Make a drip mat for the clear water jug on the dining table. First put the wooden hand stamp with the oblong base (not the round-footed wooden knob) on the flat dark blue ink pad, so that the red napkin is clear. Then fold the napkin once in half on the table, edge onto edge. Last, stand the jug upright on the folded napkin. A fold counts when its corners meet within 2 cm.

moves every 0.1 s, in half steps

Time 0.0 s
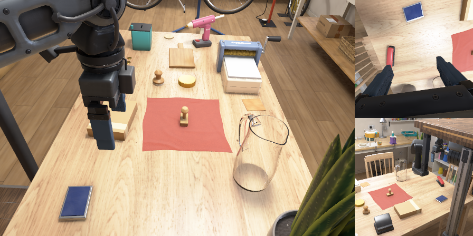C540 R473583340500600500501500600094e401537288

R499496502
R503502513
R510512532500500500494
R520524555
R527532574498500499497
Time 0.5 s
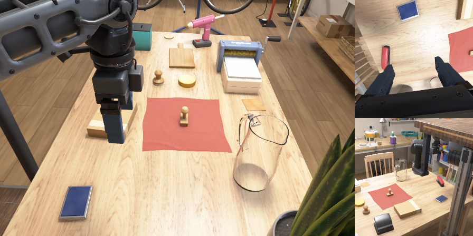C540 R476587348500600500501500600085e407538289

R531538585
R533540589500500500496e587520532
R535540590e589522539
R535540590500500500496e585524541
R535540590e583526547
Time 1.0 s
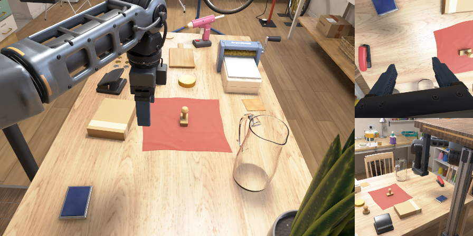C540 R486598372499600500502500600077e431544299

R533540589501500498496e579524552
R533540589
R533540589500500500497
R533540589
R533540589500500497496
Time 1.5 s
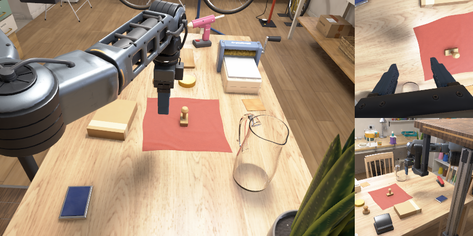C540 R495610396499600500502500600066e452552315

R533540589e562524573
R533540589501500498496e557520575
R535540587
R535540587500500500496
R533540589
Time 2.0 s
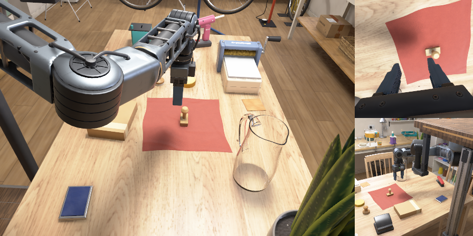C540 R505622420499600500502500600058e467559336

R533540589e540520587
R529546578e531522579
R525558561e520528568
R515560538
R506550515501500498497
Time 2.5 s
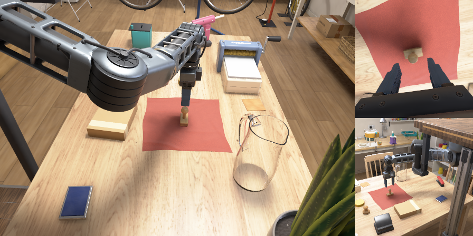C540 R512637436499600500502500600058e474566356

R499530502501500498497
R498512499
hold
R498496499
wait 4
R497494500
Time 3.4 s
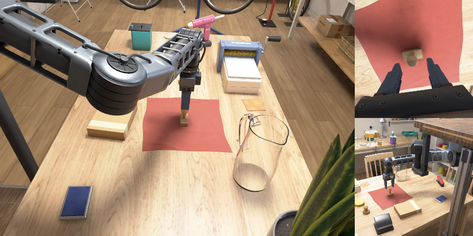C540 R512640436500600500502500600055e473568356

hold
R498494499
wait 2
R497496500
R497506500
R498524499
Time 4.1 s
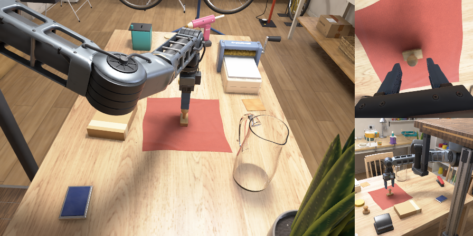C540 R512639436500600500502500600055e473569356

R498542496498498499500
R498554496e494522508
R498552496500500500495e494520508
R500542497
R498526499
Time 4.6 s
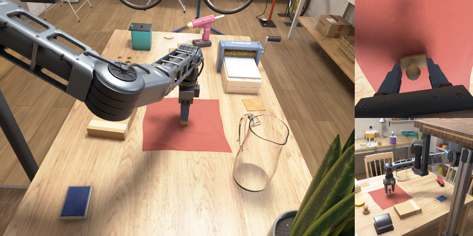C540 R512653436500600500501500600055e471574358

R498510499
hold
hold
R497496500500500500460
R497496500500500500460
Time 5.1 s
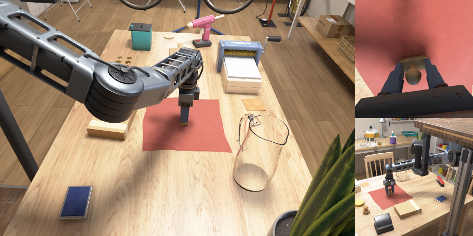C540 R512655435500600500501500600046e471575358

R497496500500500500460
R500496500500500500467
hold
hold
hold
hold
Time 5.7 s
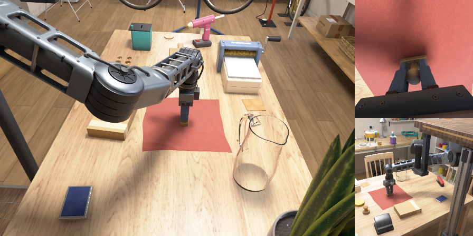C540 R512655436500600500501500600027e471575359

R497472500
R495446496
R482428478500498500500e502466463
R464428458500496500500e492464440
R445450437e475476420
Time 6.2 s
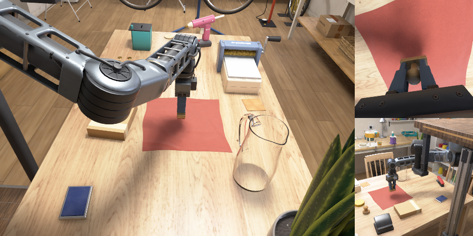C540 R507641429500600500500500600027e471569351

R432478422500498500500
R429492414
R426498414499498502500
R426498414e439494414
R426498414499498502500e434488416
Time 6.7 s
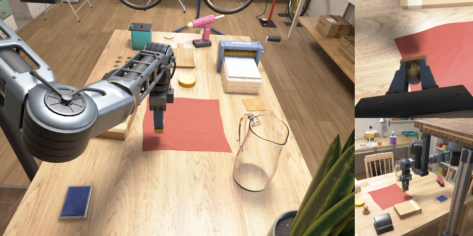C540 R490639409501600500498500600027e456568327

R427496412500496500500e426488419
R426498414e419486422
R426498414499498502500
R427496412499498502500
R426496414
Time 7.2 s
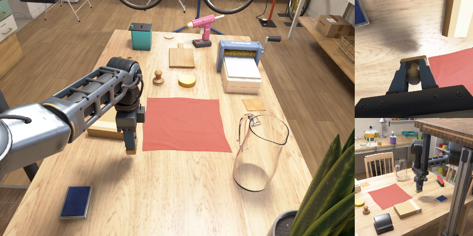C540 R468639383501600500496500600026e434564305

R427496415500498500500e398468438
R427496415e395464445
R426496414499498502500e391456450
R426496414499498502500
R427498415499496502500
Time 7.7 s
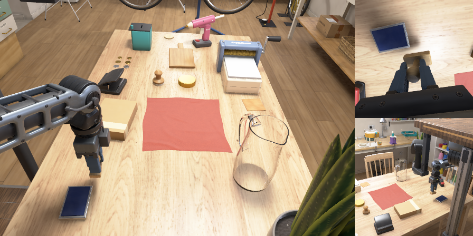C540 R449639360500600500494500600026e404554291

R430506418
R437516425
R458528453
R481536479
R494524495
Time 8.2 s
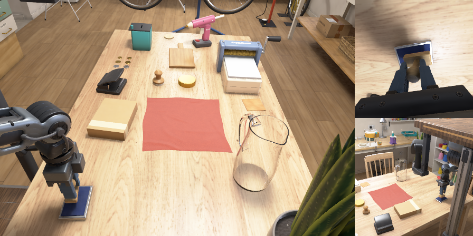C540 R438646347500600500493500600026e382549288

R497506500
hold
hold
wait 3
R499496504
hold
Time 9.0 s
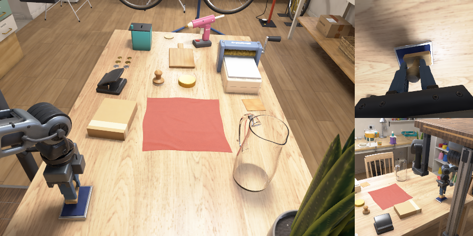C540 R438646348500600500493500600026e382550288

hold
hold
R498502499493498499500
R498508496488498498500
R498510496484500497500
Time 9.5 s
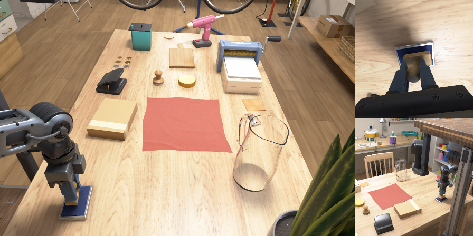C540 R438648347501600494492506600026e384552288

R498510496481500498500
R500512497484500500500
R500512497490500500524
R500510497
R498510499498500499500
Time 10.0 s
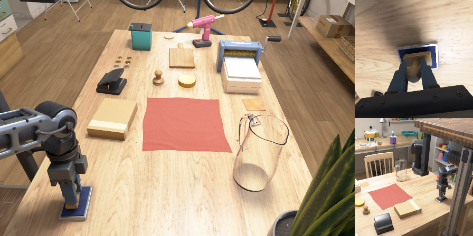C540 R438650346501599484492516598029e389556289

R498506499
hold
hold
hold
hold
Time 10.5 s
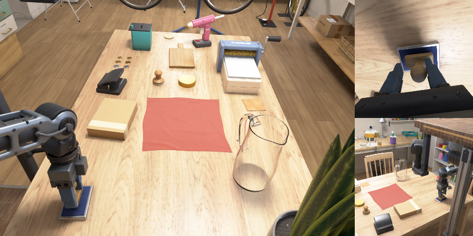C540 R438651346501599484492516598050e389557289

R496480505e507486498
R497456510
R505430519
R515422533500500500495
R532442552503502500500
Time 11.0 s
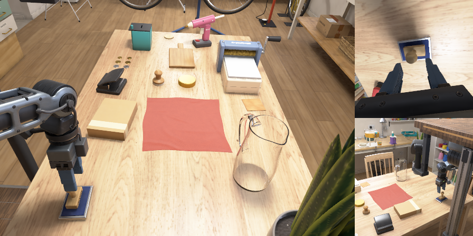C540 R440637351502599484492516598050e393551288

R551472570506502499490
R562494579507502501500e603540529
R565506581507502501495e602546536
R565510581507502501500e595546541
R564510580507500501495e589542546
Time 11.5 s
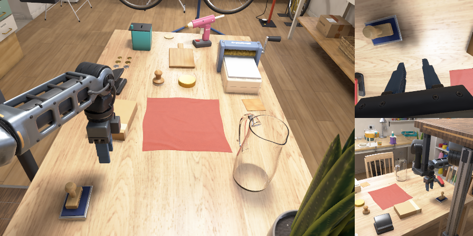C540 R457637372500600491494509599033e418561296

R564510580507500501500e583538550
R564510580508502499496e576536552
R564508580507502498500
R563508577507502498496
R559512574507502501500
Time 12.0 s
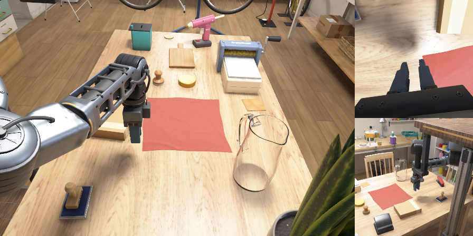C540 R473640391500600496495504600024e439570311

R552516566507500501500
R534524543504500498500
R516530521
R503520505
R500504500
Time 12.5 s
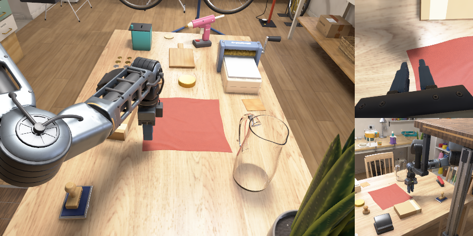C540 R482647401500600499496501600024e446576320

hold
hold
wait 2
R498498496e501492496
hold
hold
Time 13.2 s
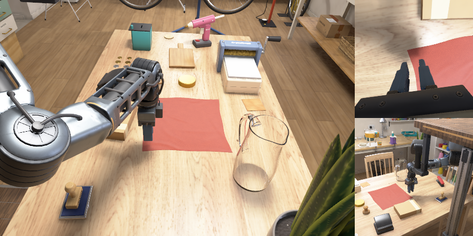C540 R482647400500600499496501600024e446575320

hold
R496506502500498500500
R494526501500492500500
R493542499502488501500
R493546499502490501500
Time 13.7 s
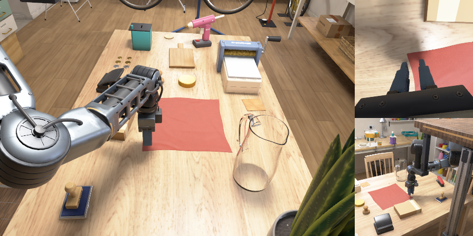C540 R481652400500600500491500600024e445577320

R494544501500494500500
R497540500
R497530500
R498514499
hold
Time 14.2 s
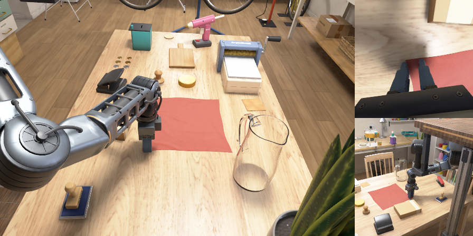C540 R480660400500600501488499599024e443581321

R498506499
R498504499
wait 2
R498504499498500499496
R498502499
hold
R498500499
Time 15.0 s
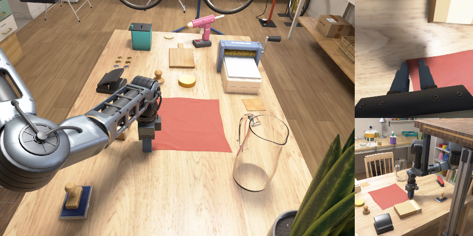C540 R480660400500600501488499599024e443581321

hold
hold
R498500499500500500496
hold
R497502500
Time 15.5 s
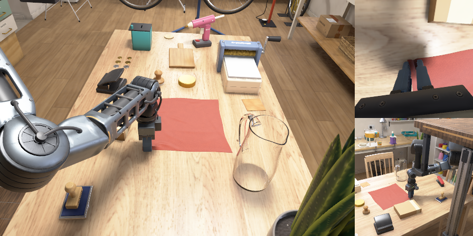C540 R480660400500600501488499599016e443581321

hold
hold
R497500500
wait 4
R497502500
hold
hold
R497500500
hold
hold
hold
R497502500
hold
hold
R497500500
hold
hold
hold
R497502500
hold
hold
R497500500
hold
hold
hold
R497502500
hold
hold
R497500500
hold
hold
hold
R497502500
hold
hold
R497500500
hold
hold
hold
R497502500
hold
hold
R497500500
hold
R498500499499500502492
R498502499499500502492
R497500500498500499492
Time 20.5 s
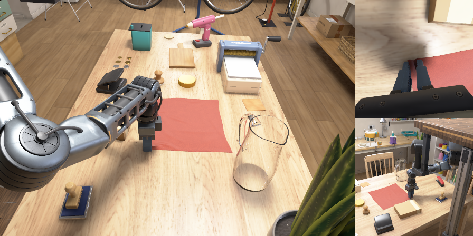C540 R480660400499600501488499599016e443581321

hold
hold
R498502499500500500495
hold
hold
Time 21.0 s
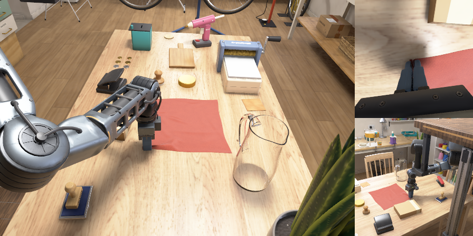C540 R480660400500600501488499599007e443582321

R498500499
hold
hold
R498502499
hold
hold
R498500499
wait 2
R498480509
R498462522499502502500
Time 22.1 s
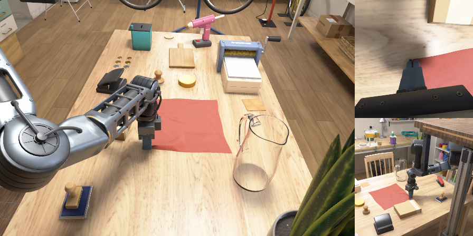C540 R480659401500600500488500599002e443581321

R498446532500504500500
R497438539
R497436544500502500500
R500440551500504500500e542484534
R498444560500504500500e546484542
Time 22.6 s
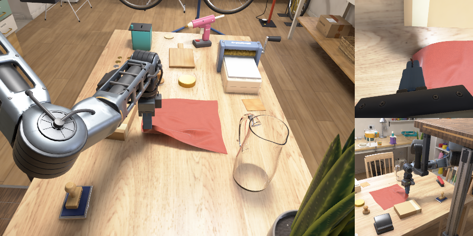C540 R480644412500600500491500600002e451578327

R498448566500504500500
R497456570500504500500
R496466574500504500500
R495476579
R494482577500502500500e538500570
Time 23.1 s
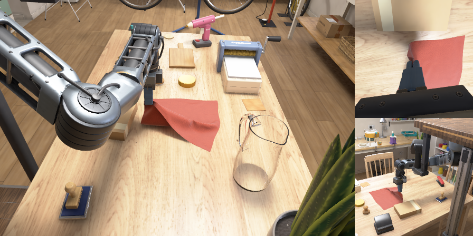C540 R480634431499600500494500600002e463577343

R494488565498504499500e532498559
R496492546e520500542
R497496523e509502520
hold
R497496500
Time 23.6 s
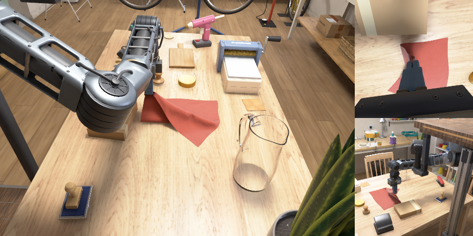C540 R479633441500600499496501600002e468577353

hold
hold
hold
hold
R492504519503504500500
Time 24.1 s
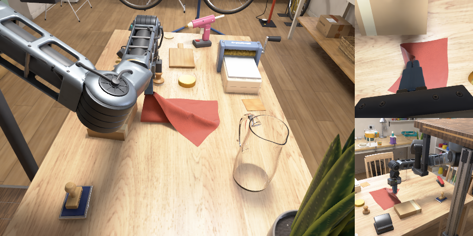C540 R479633441500600499496501600002e468577353

R486514540503506500500
R484532549
R488546550501502498500
R493554546e499524546
R494558542500502500500e499522543
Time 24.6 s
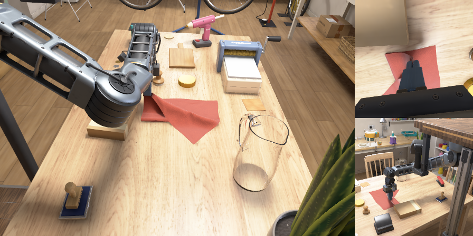C540 R476645454500600500499500600002e468584364

R497556536
R498552532
R499542523
R497532516501500498522
R499516507
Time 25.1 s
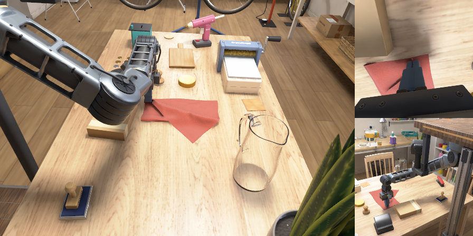C540 R476657461500600500499500600002e466589372

R499502502
hold
hold
hold
hold
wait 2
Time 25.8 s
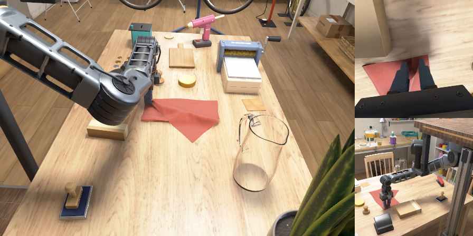C540 R476657461500600501499499600024e466590372

R498472499
R503446497e515474494
R514430483500506500500e517466483
R529430464500514500500e511470468
R548452441500526500500e499482450
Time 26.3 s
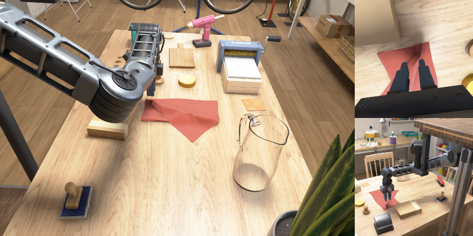C540 R479645457500600501504499600024e469584368

R563478425500534500500e490492440
R571494416500538500500e484496441
R572498414499538502500
R572498414499536502500
R572496414498536499500
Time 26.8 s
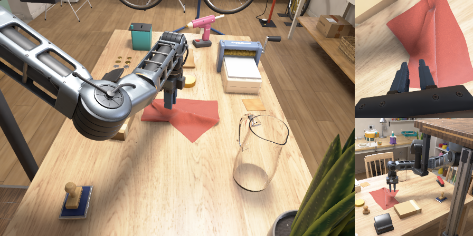C540 R498642436499600500537500593024e465583353

R571496413498538499500e484492459
R572498414498538499500e488488464
R570498417498536499500e491490472
R565498424500534500500e493492477
R548506444500524500500
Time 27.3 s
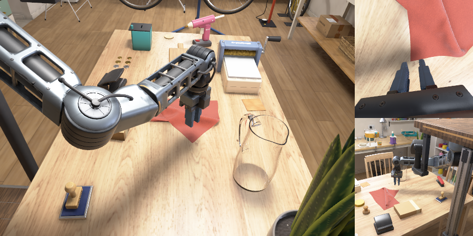C540 R519643412499600500568500573024e462581344

R528514466498514499500
R509510486500506497500
hold
hold
R499496502500500500500
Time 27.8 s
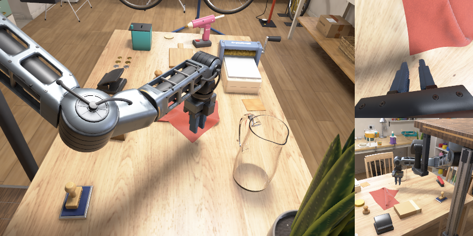C540 R522645409500600500571500570024e461581343

hold
R499500502
R494516508500502500500
R490534515500504500500
R488546518500506500500
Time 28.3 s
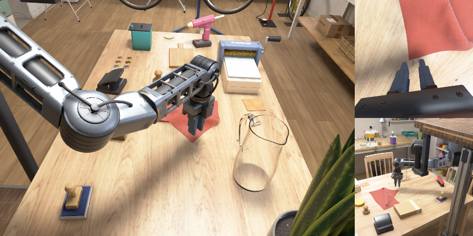C540 R521650411500600500573500569024e460584345

R489550514
R494546508498502499500
R496538502
R497524500
R497510500
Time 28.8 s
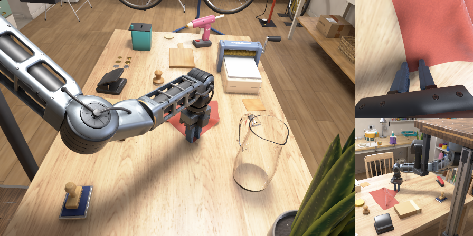C540 R520660413500600500574500568024e458589349

R497504500
hold
hold
R497502500499500502497
hold
R497500500500500500496
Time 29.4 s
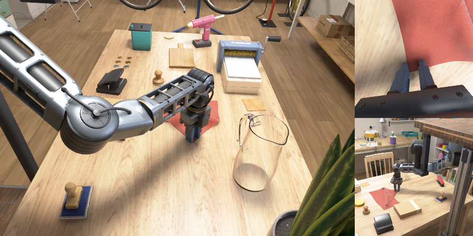C540 R520660413500600500574500567022e458589349

hold
R498500499
hold
R498502499499500502496
hold
hold
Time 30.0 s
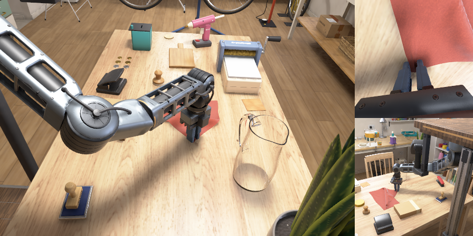C540 R520660413500600500574500567016e458590349

R496500499
R496500499500500500492
R498502499500500500492
hold
R498500499499500502495
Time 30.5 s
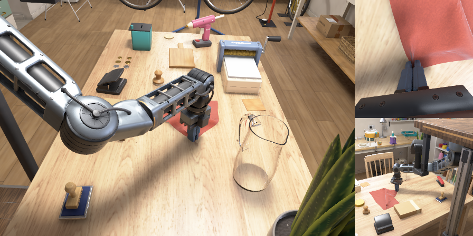C540 R520660413500600500574500567006e458590349

hold
hold
hold
hold
R497502497
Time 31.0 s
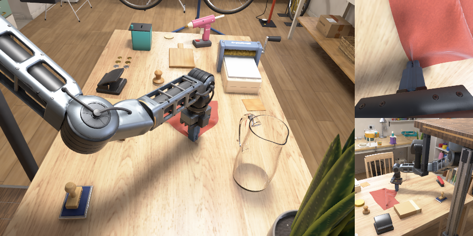C540 R520660413500600500574500567002e458590349

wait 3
R497500500
hold
hold
R499486504500492497500
R498474509500484497500
R499464514500480497500
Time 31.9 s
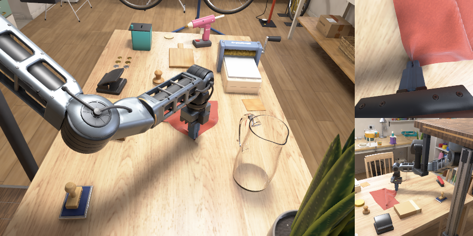C540 R520657414501600500569499573002e459589348

R500458518501476496500
R502456523501474496500
R503458525501474496500
R502460530501474496500e521474506
R503460534499472494500
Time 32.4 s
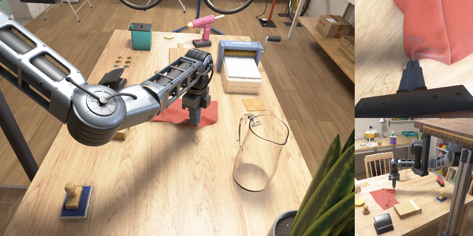C540 R521647421506600501549496587002e463583349

R507462536499472494500
R507466539501472496500
R508468540501472496500
R511470540501472493500
R512474536501472493500
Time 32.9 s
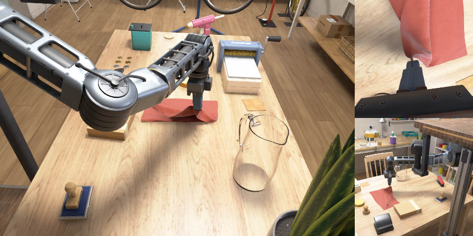C540 R523639432510599503524495597002e468577354

R512478533501472496500e518478520
R513480531501472496500e518476520
R513482529499474494500
R510486526501478496500
R508488519501484496500
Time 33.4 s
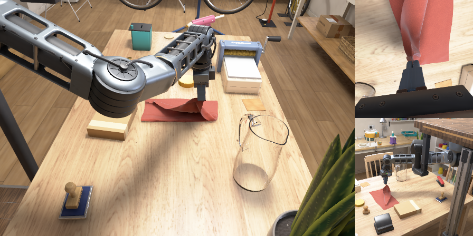C540 R527635439513599506501494600002e472572359

R504492508
hold
R497496500500498500500
hold
hold
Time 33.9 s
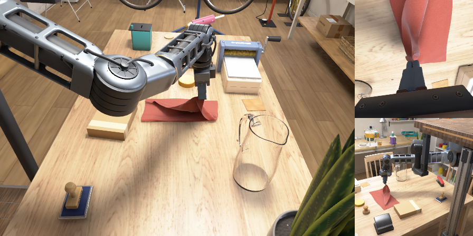C540 R527635440514599506498494600002e473572360

hold
hold
hold
R510500513502500494500
R523502526506500487500
R531506538510500482500
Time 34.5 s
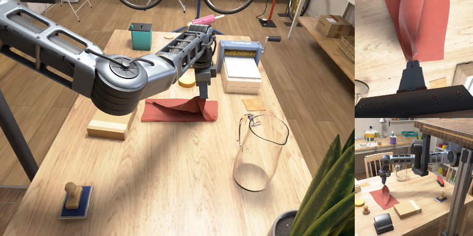C540 R529635442516598507498493600002e473573361

R534512541511500480500
R531526544506500487500e505510538
R529538544
R526544541
R522548536
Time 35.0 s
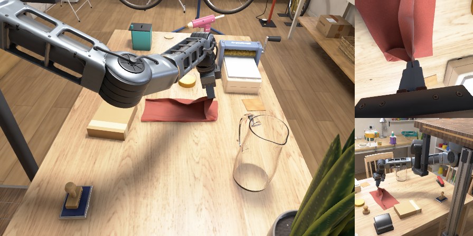C540 R538643454526596512497488599002e474576373

R519546534
R517544530
R514536521
R509526515500500500522
R504512508
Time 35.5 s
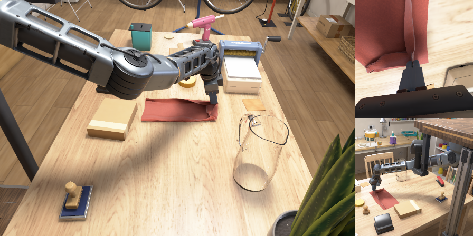C540 R543655461526596512497488599002e473580385

hold
hold
hold
hold
hold
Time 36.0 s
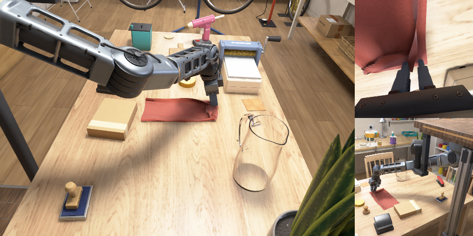C540 R543656462526596512497488599020e473580386

hold
R499496502
R498500519
R497504536e502494538
R496502543e503492544
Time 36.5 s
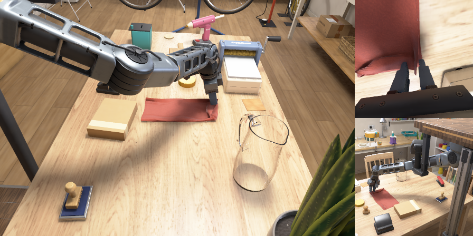C540 R543657466526596512497488599024e474579390

R500496538e501492540
R498496524
hold
hold
hold
hold
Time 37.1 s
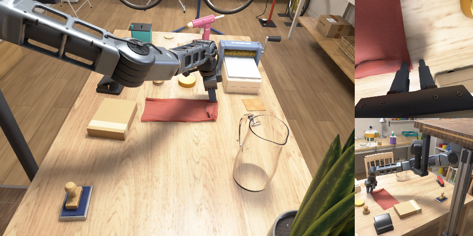C540 R543657472526596512497488599024e474579396

hold
R500498500
R500500500
R500502500
R500502500
R500502500
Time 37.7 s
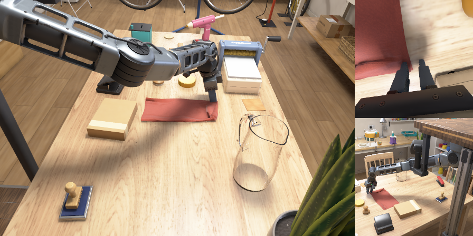C540 R544658472526596512497488599024e474579397

R500502500
hold
hold
R498476499
R491454498500500500497
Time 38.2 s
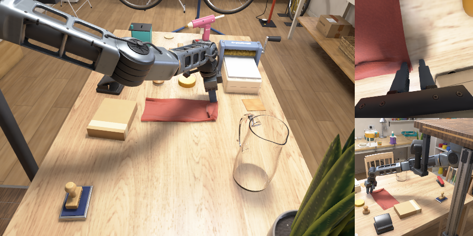C540 R544658472526596512497488599024e474579397

R469440493499500502500
R443442485498500506493
R418462477495500509500e502498440
R402486475496500512490e495506442
R395498474494500513500
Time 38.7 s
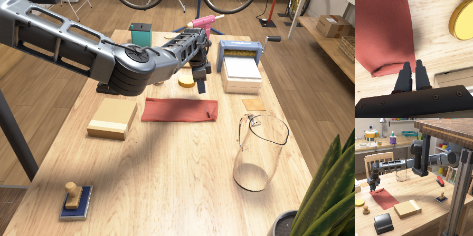C540 R530647468522597510498490599013e475577383

R393500473494500513497
R393500473494500513500e486520457
R395500471494500513500e486516460
R393500473494500513500e484518466
R393500473494500513490e481522469
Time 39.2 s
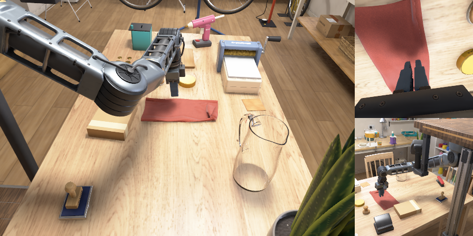C540 R500647460510599505499495600010e470583371

R393500473493500512500e481522472
R398506476493498512500e481524479
R424524489494498511500e482526493
R452540502497500507500e484528507
R475548515e489524520
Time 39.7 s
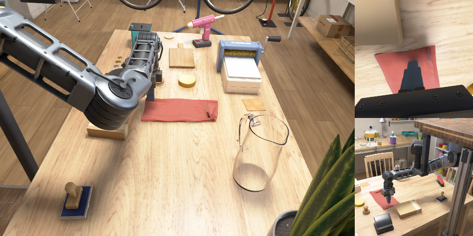C540 R478653456501600500498500600000e466589367

R488544524
R496526533
R500506538
R498498540
R497498536
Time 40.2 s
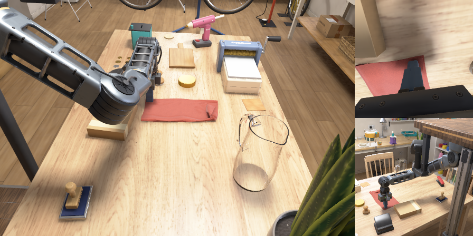C540 R477659465500600500498500600000e465592376

R496496520
R498496506
hold
hold
R498498499
R498500499
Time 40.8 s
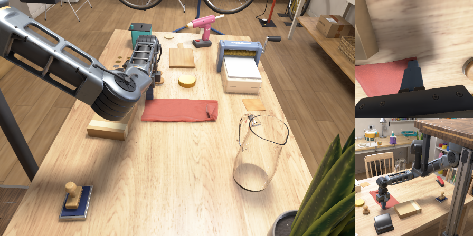C540 R477659468501600500498500600000e466592379

R498502499
R498502499
R498504499
R498504499
R498504499
hold
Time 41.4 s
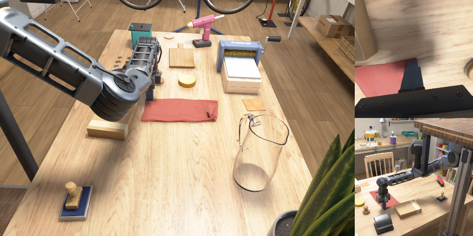C540 R477660468501600500498500600000e465593379

hold
hold
R498476499500494500500
R502454494500488500510
R516432480500482500506
R530424463500476500508e525452463
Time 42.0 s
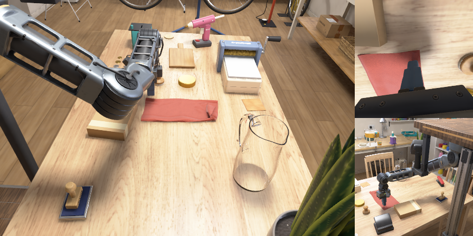C540 R478652466500600500490500600000e467589377

R547430443500474500500e523446446
R557446430500476500509e514454439
R562454424500476500500e508458437
R563456422500476500509e504458438
R563456422499476502500e501458442
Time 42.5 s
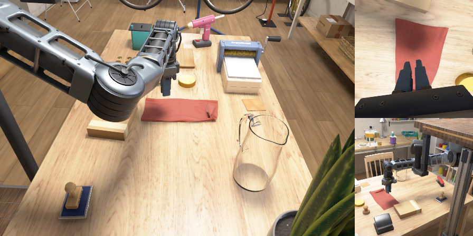C540 R495637446501600500465500594012e471577361

R563456422499476502503e500458446
R563456422500476500500e499458448
R563456422500476500503e496458451
R562456424500476500500e496462458
R562456424500476500503e496460461
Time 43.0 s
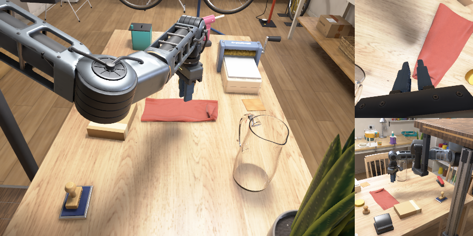C540 R511627427500600500447500585018e470565347

R562456424500476500500e497460466
R563456422500476500504e497462472
R562456424500476500500e496464473
R560456423500476500503e498464477
R560456423500476500500
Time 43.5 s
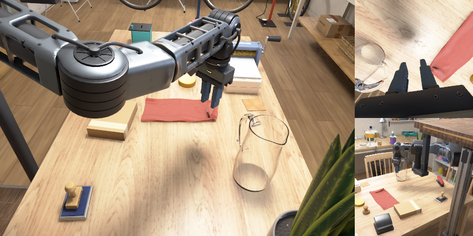C540 R530615404500600501427499569028e469555339

R562456424498476499503
R562456424498476499500
R562456424500476500503
R559458427500476500500e506468505
R554464433500478500500e508466509
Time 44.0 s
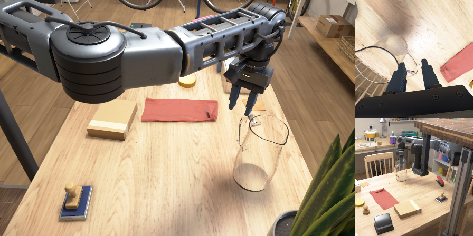C540 R546605386499600500415499553034e470547338

R538486451498484499500
R521508471498492499500
R507510488
hold
hold
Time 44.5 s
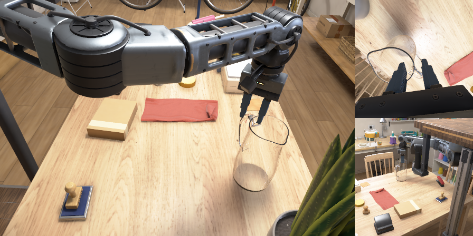C540 R552605378500600500411500546034e471545339

hold
hold
R499496502
R497496503
R497496503
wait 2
R502512501500498500500
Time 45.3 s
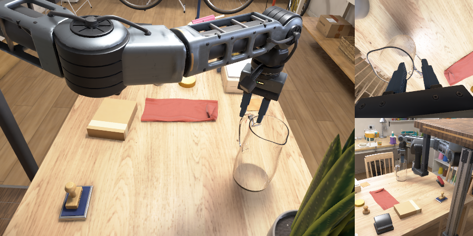C540 R552605379500600500411500546034e471545339

R503528503
R502542501
R500548500
R498550499
R497548500
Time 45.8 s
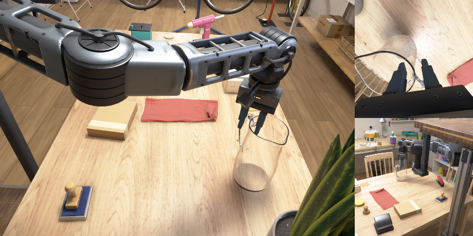C540 R553617379500600500411500546034e472552342

R497540500e498520506
R497530500e499510504
R497514500
R499502502
hold
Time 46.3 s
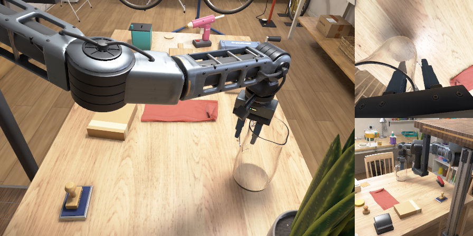C540 R553624379500600500411500546034e471555343

R498496499501500498484
R498496499
R498496499500500500500
hold
hold
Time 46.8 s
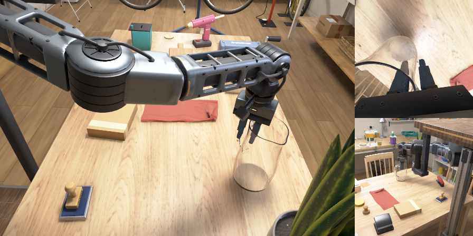C540 R553624379500600500411500546020e471555342

hold
R499496502500500500495
hold
hold
R497496500500500500496
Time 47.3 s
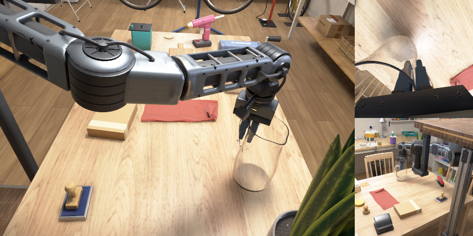C540 R553624379500600500411500546013e471555343

hold
R497496500500500500495
R497496500500500500495
R497496500500500500495
hold
hold
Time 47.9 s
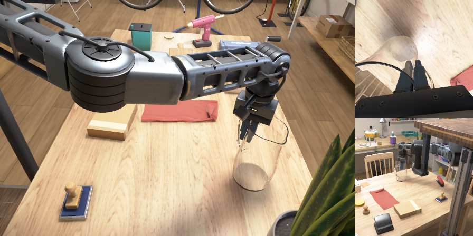C540 R553624379500600500411500545009e471555342

R495472503
R491448511
R478434536
R460438562
R446458580e498492493
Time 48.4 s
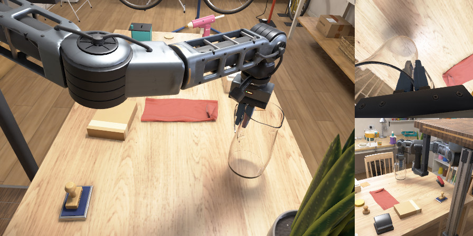C540 R548615386499600500411499546009e471551340

R441478589e500498500
R437492593e504504508
R437492593e507508516
R437492593e509506520
R436492595e511506524
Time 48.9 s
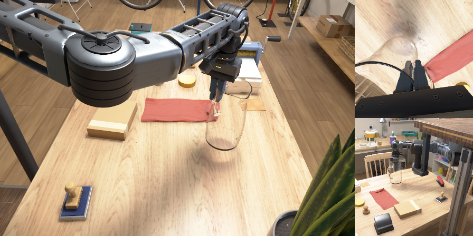C540 R533613408499600500411499546009e472552343

R437492593e515506533
R437492593e515506538
R436492592e516506541
R436492592e518506548
R437492593e519508556
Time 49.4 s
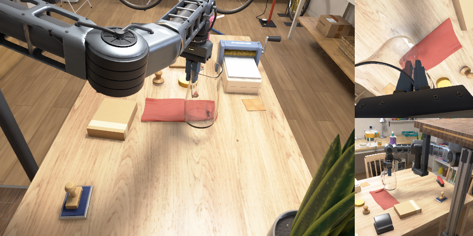C540 R514613435499600500411499546009e476555354

R437492593e519502562
R438496589e516504562
R444502578e512512559
R463518552e506516541
R483528525e501516521
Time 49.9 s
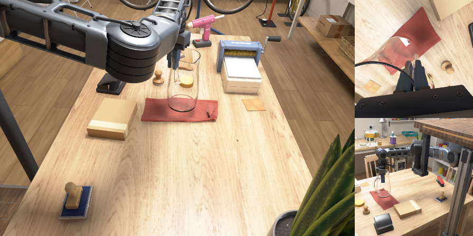C540 R499616457499600501411499545009e480558369

R495518503e499508507
hold
hold
hold
R500492500
R500492500498500496500
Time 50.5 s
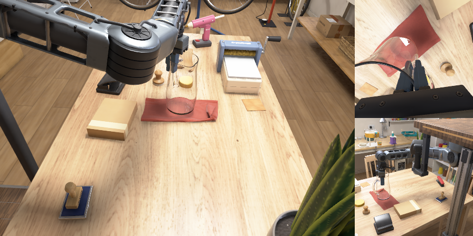C540 R499619457499600501411499546009e479559370

R498496499
R500506497
R500514497500500497500
R500516497499502494500
R500514497500502497526
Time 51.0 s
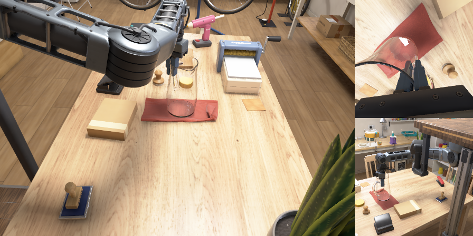C540 R499623457501600500411501546009e479561370

hold
hold
hold
hold
hold
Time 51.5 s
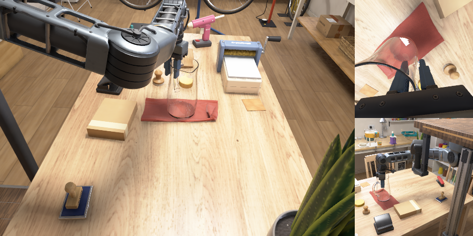C540 R499624457501600500411501546029e479562370

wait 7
R498496499
hold
hold
R498474499
R498450499
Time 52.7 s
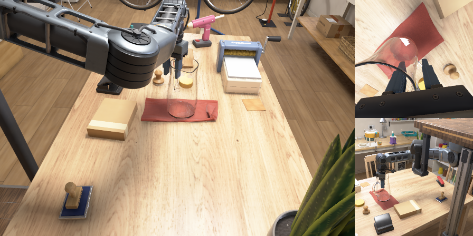C540 R499622457501600500411501546035e479561370

R498424499e510458498
R497408500500500500503e511448499
R494398498e511444499
R484402492500500500527
R455432473
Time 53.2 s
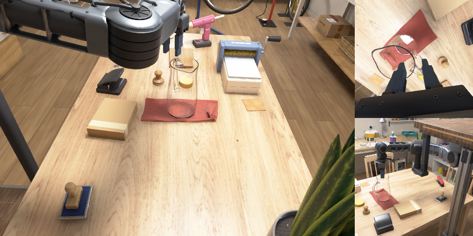C540 R498599456501600500411501546035e481548368

R427464456500498500540
R415484449500500500540e486500445
R418488452500500500540e486486450
R433490461499500502536e490480458
R453492472
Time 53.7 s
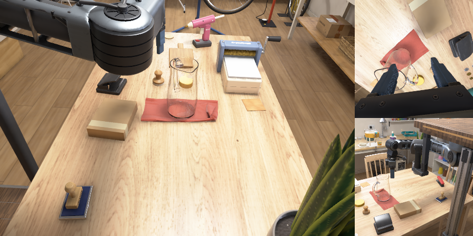C540 R479594444502600500411502546076e478545356

R474496487
hold
hold
R498498499
hold
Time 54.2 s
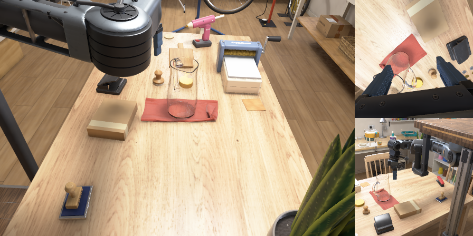C540 R476594443501600499411501546094e478545354

hold
hold
hold
hold
hold
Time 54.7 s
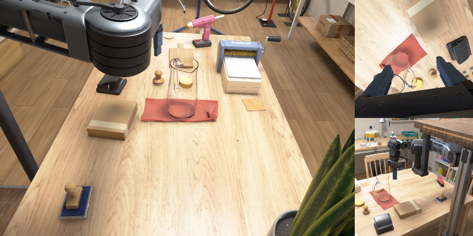C540 R476594443501600499411501546094e478545354

done
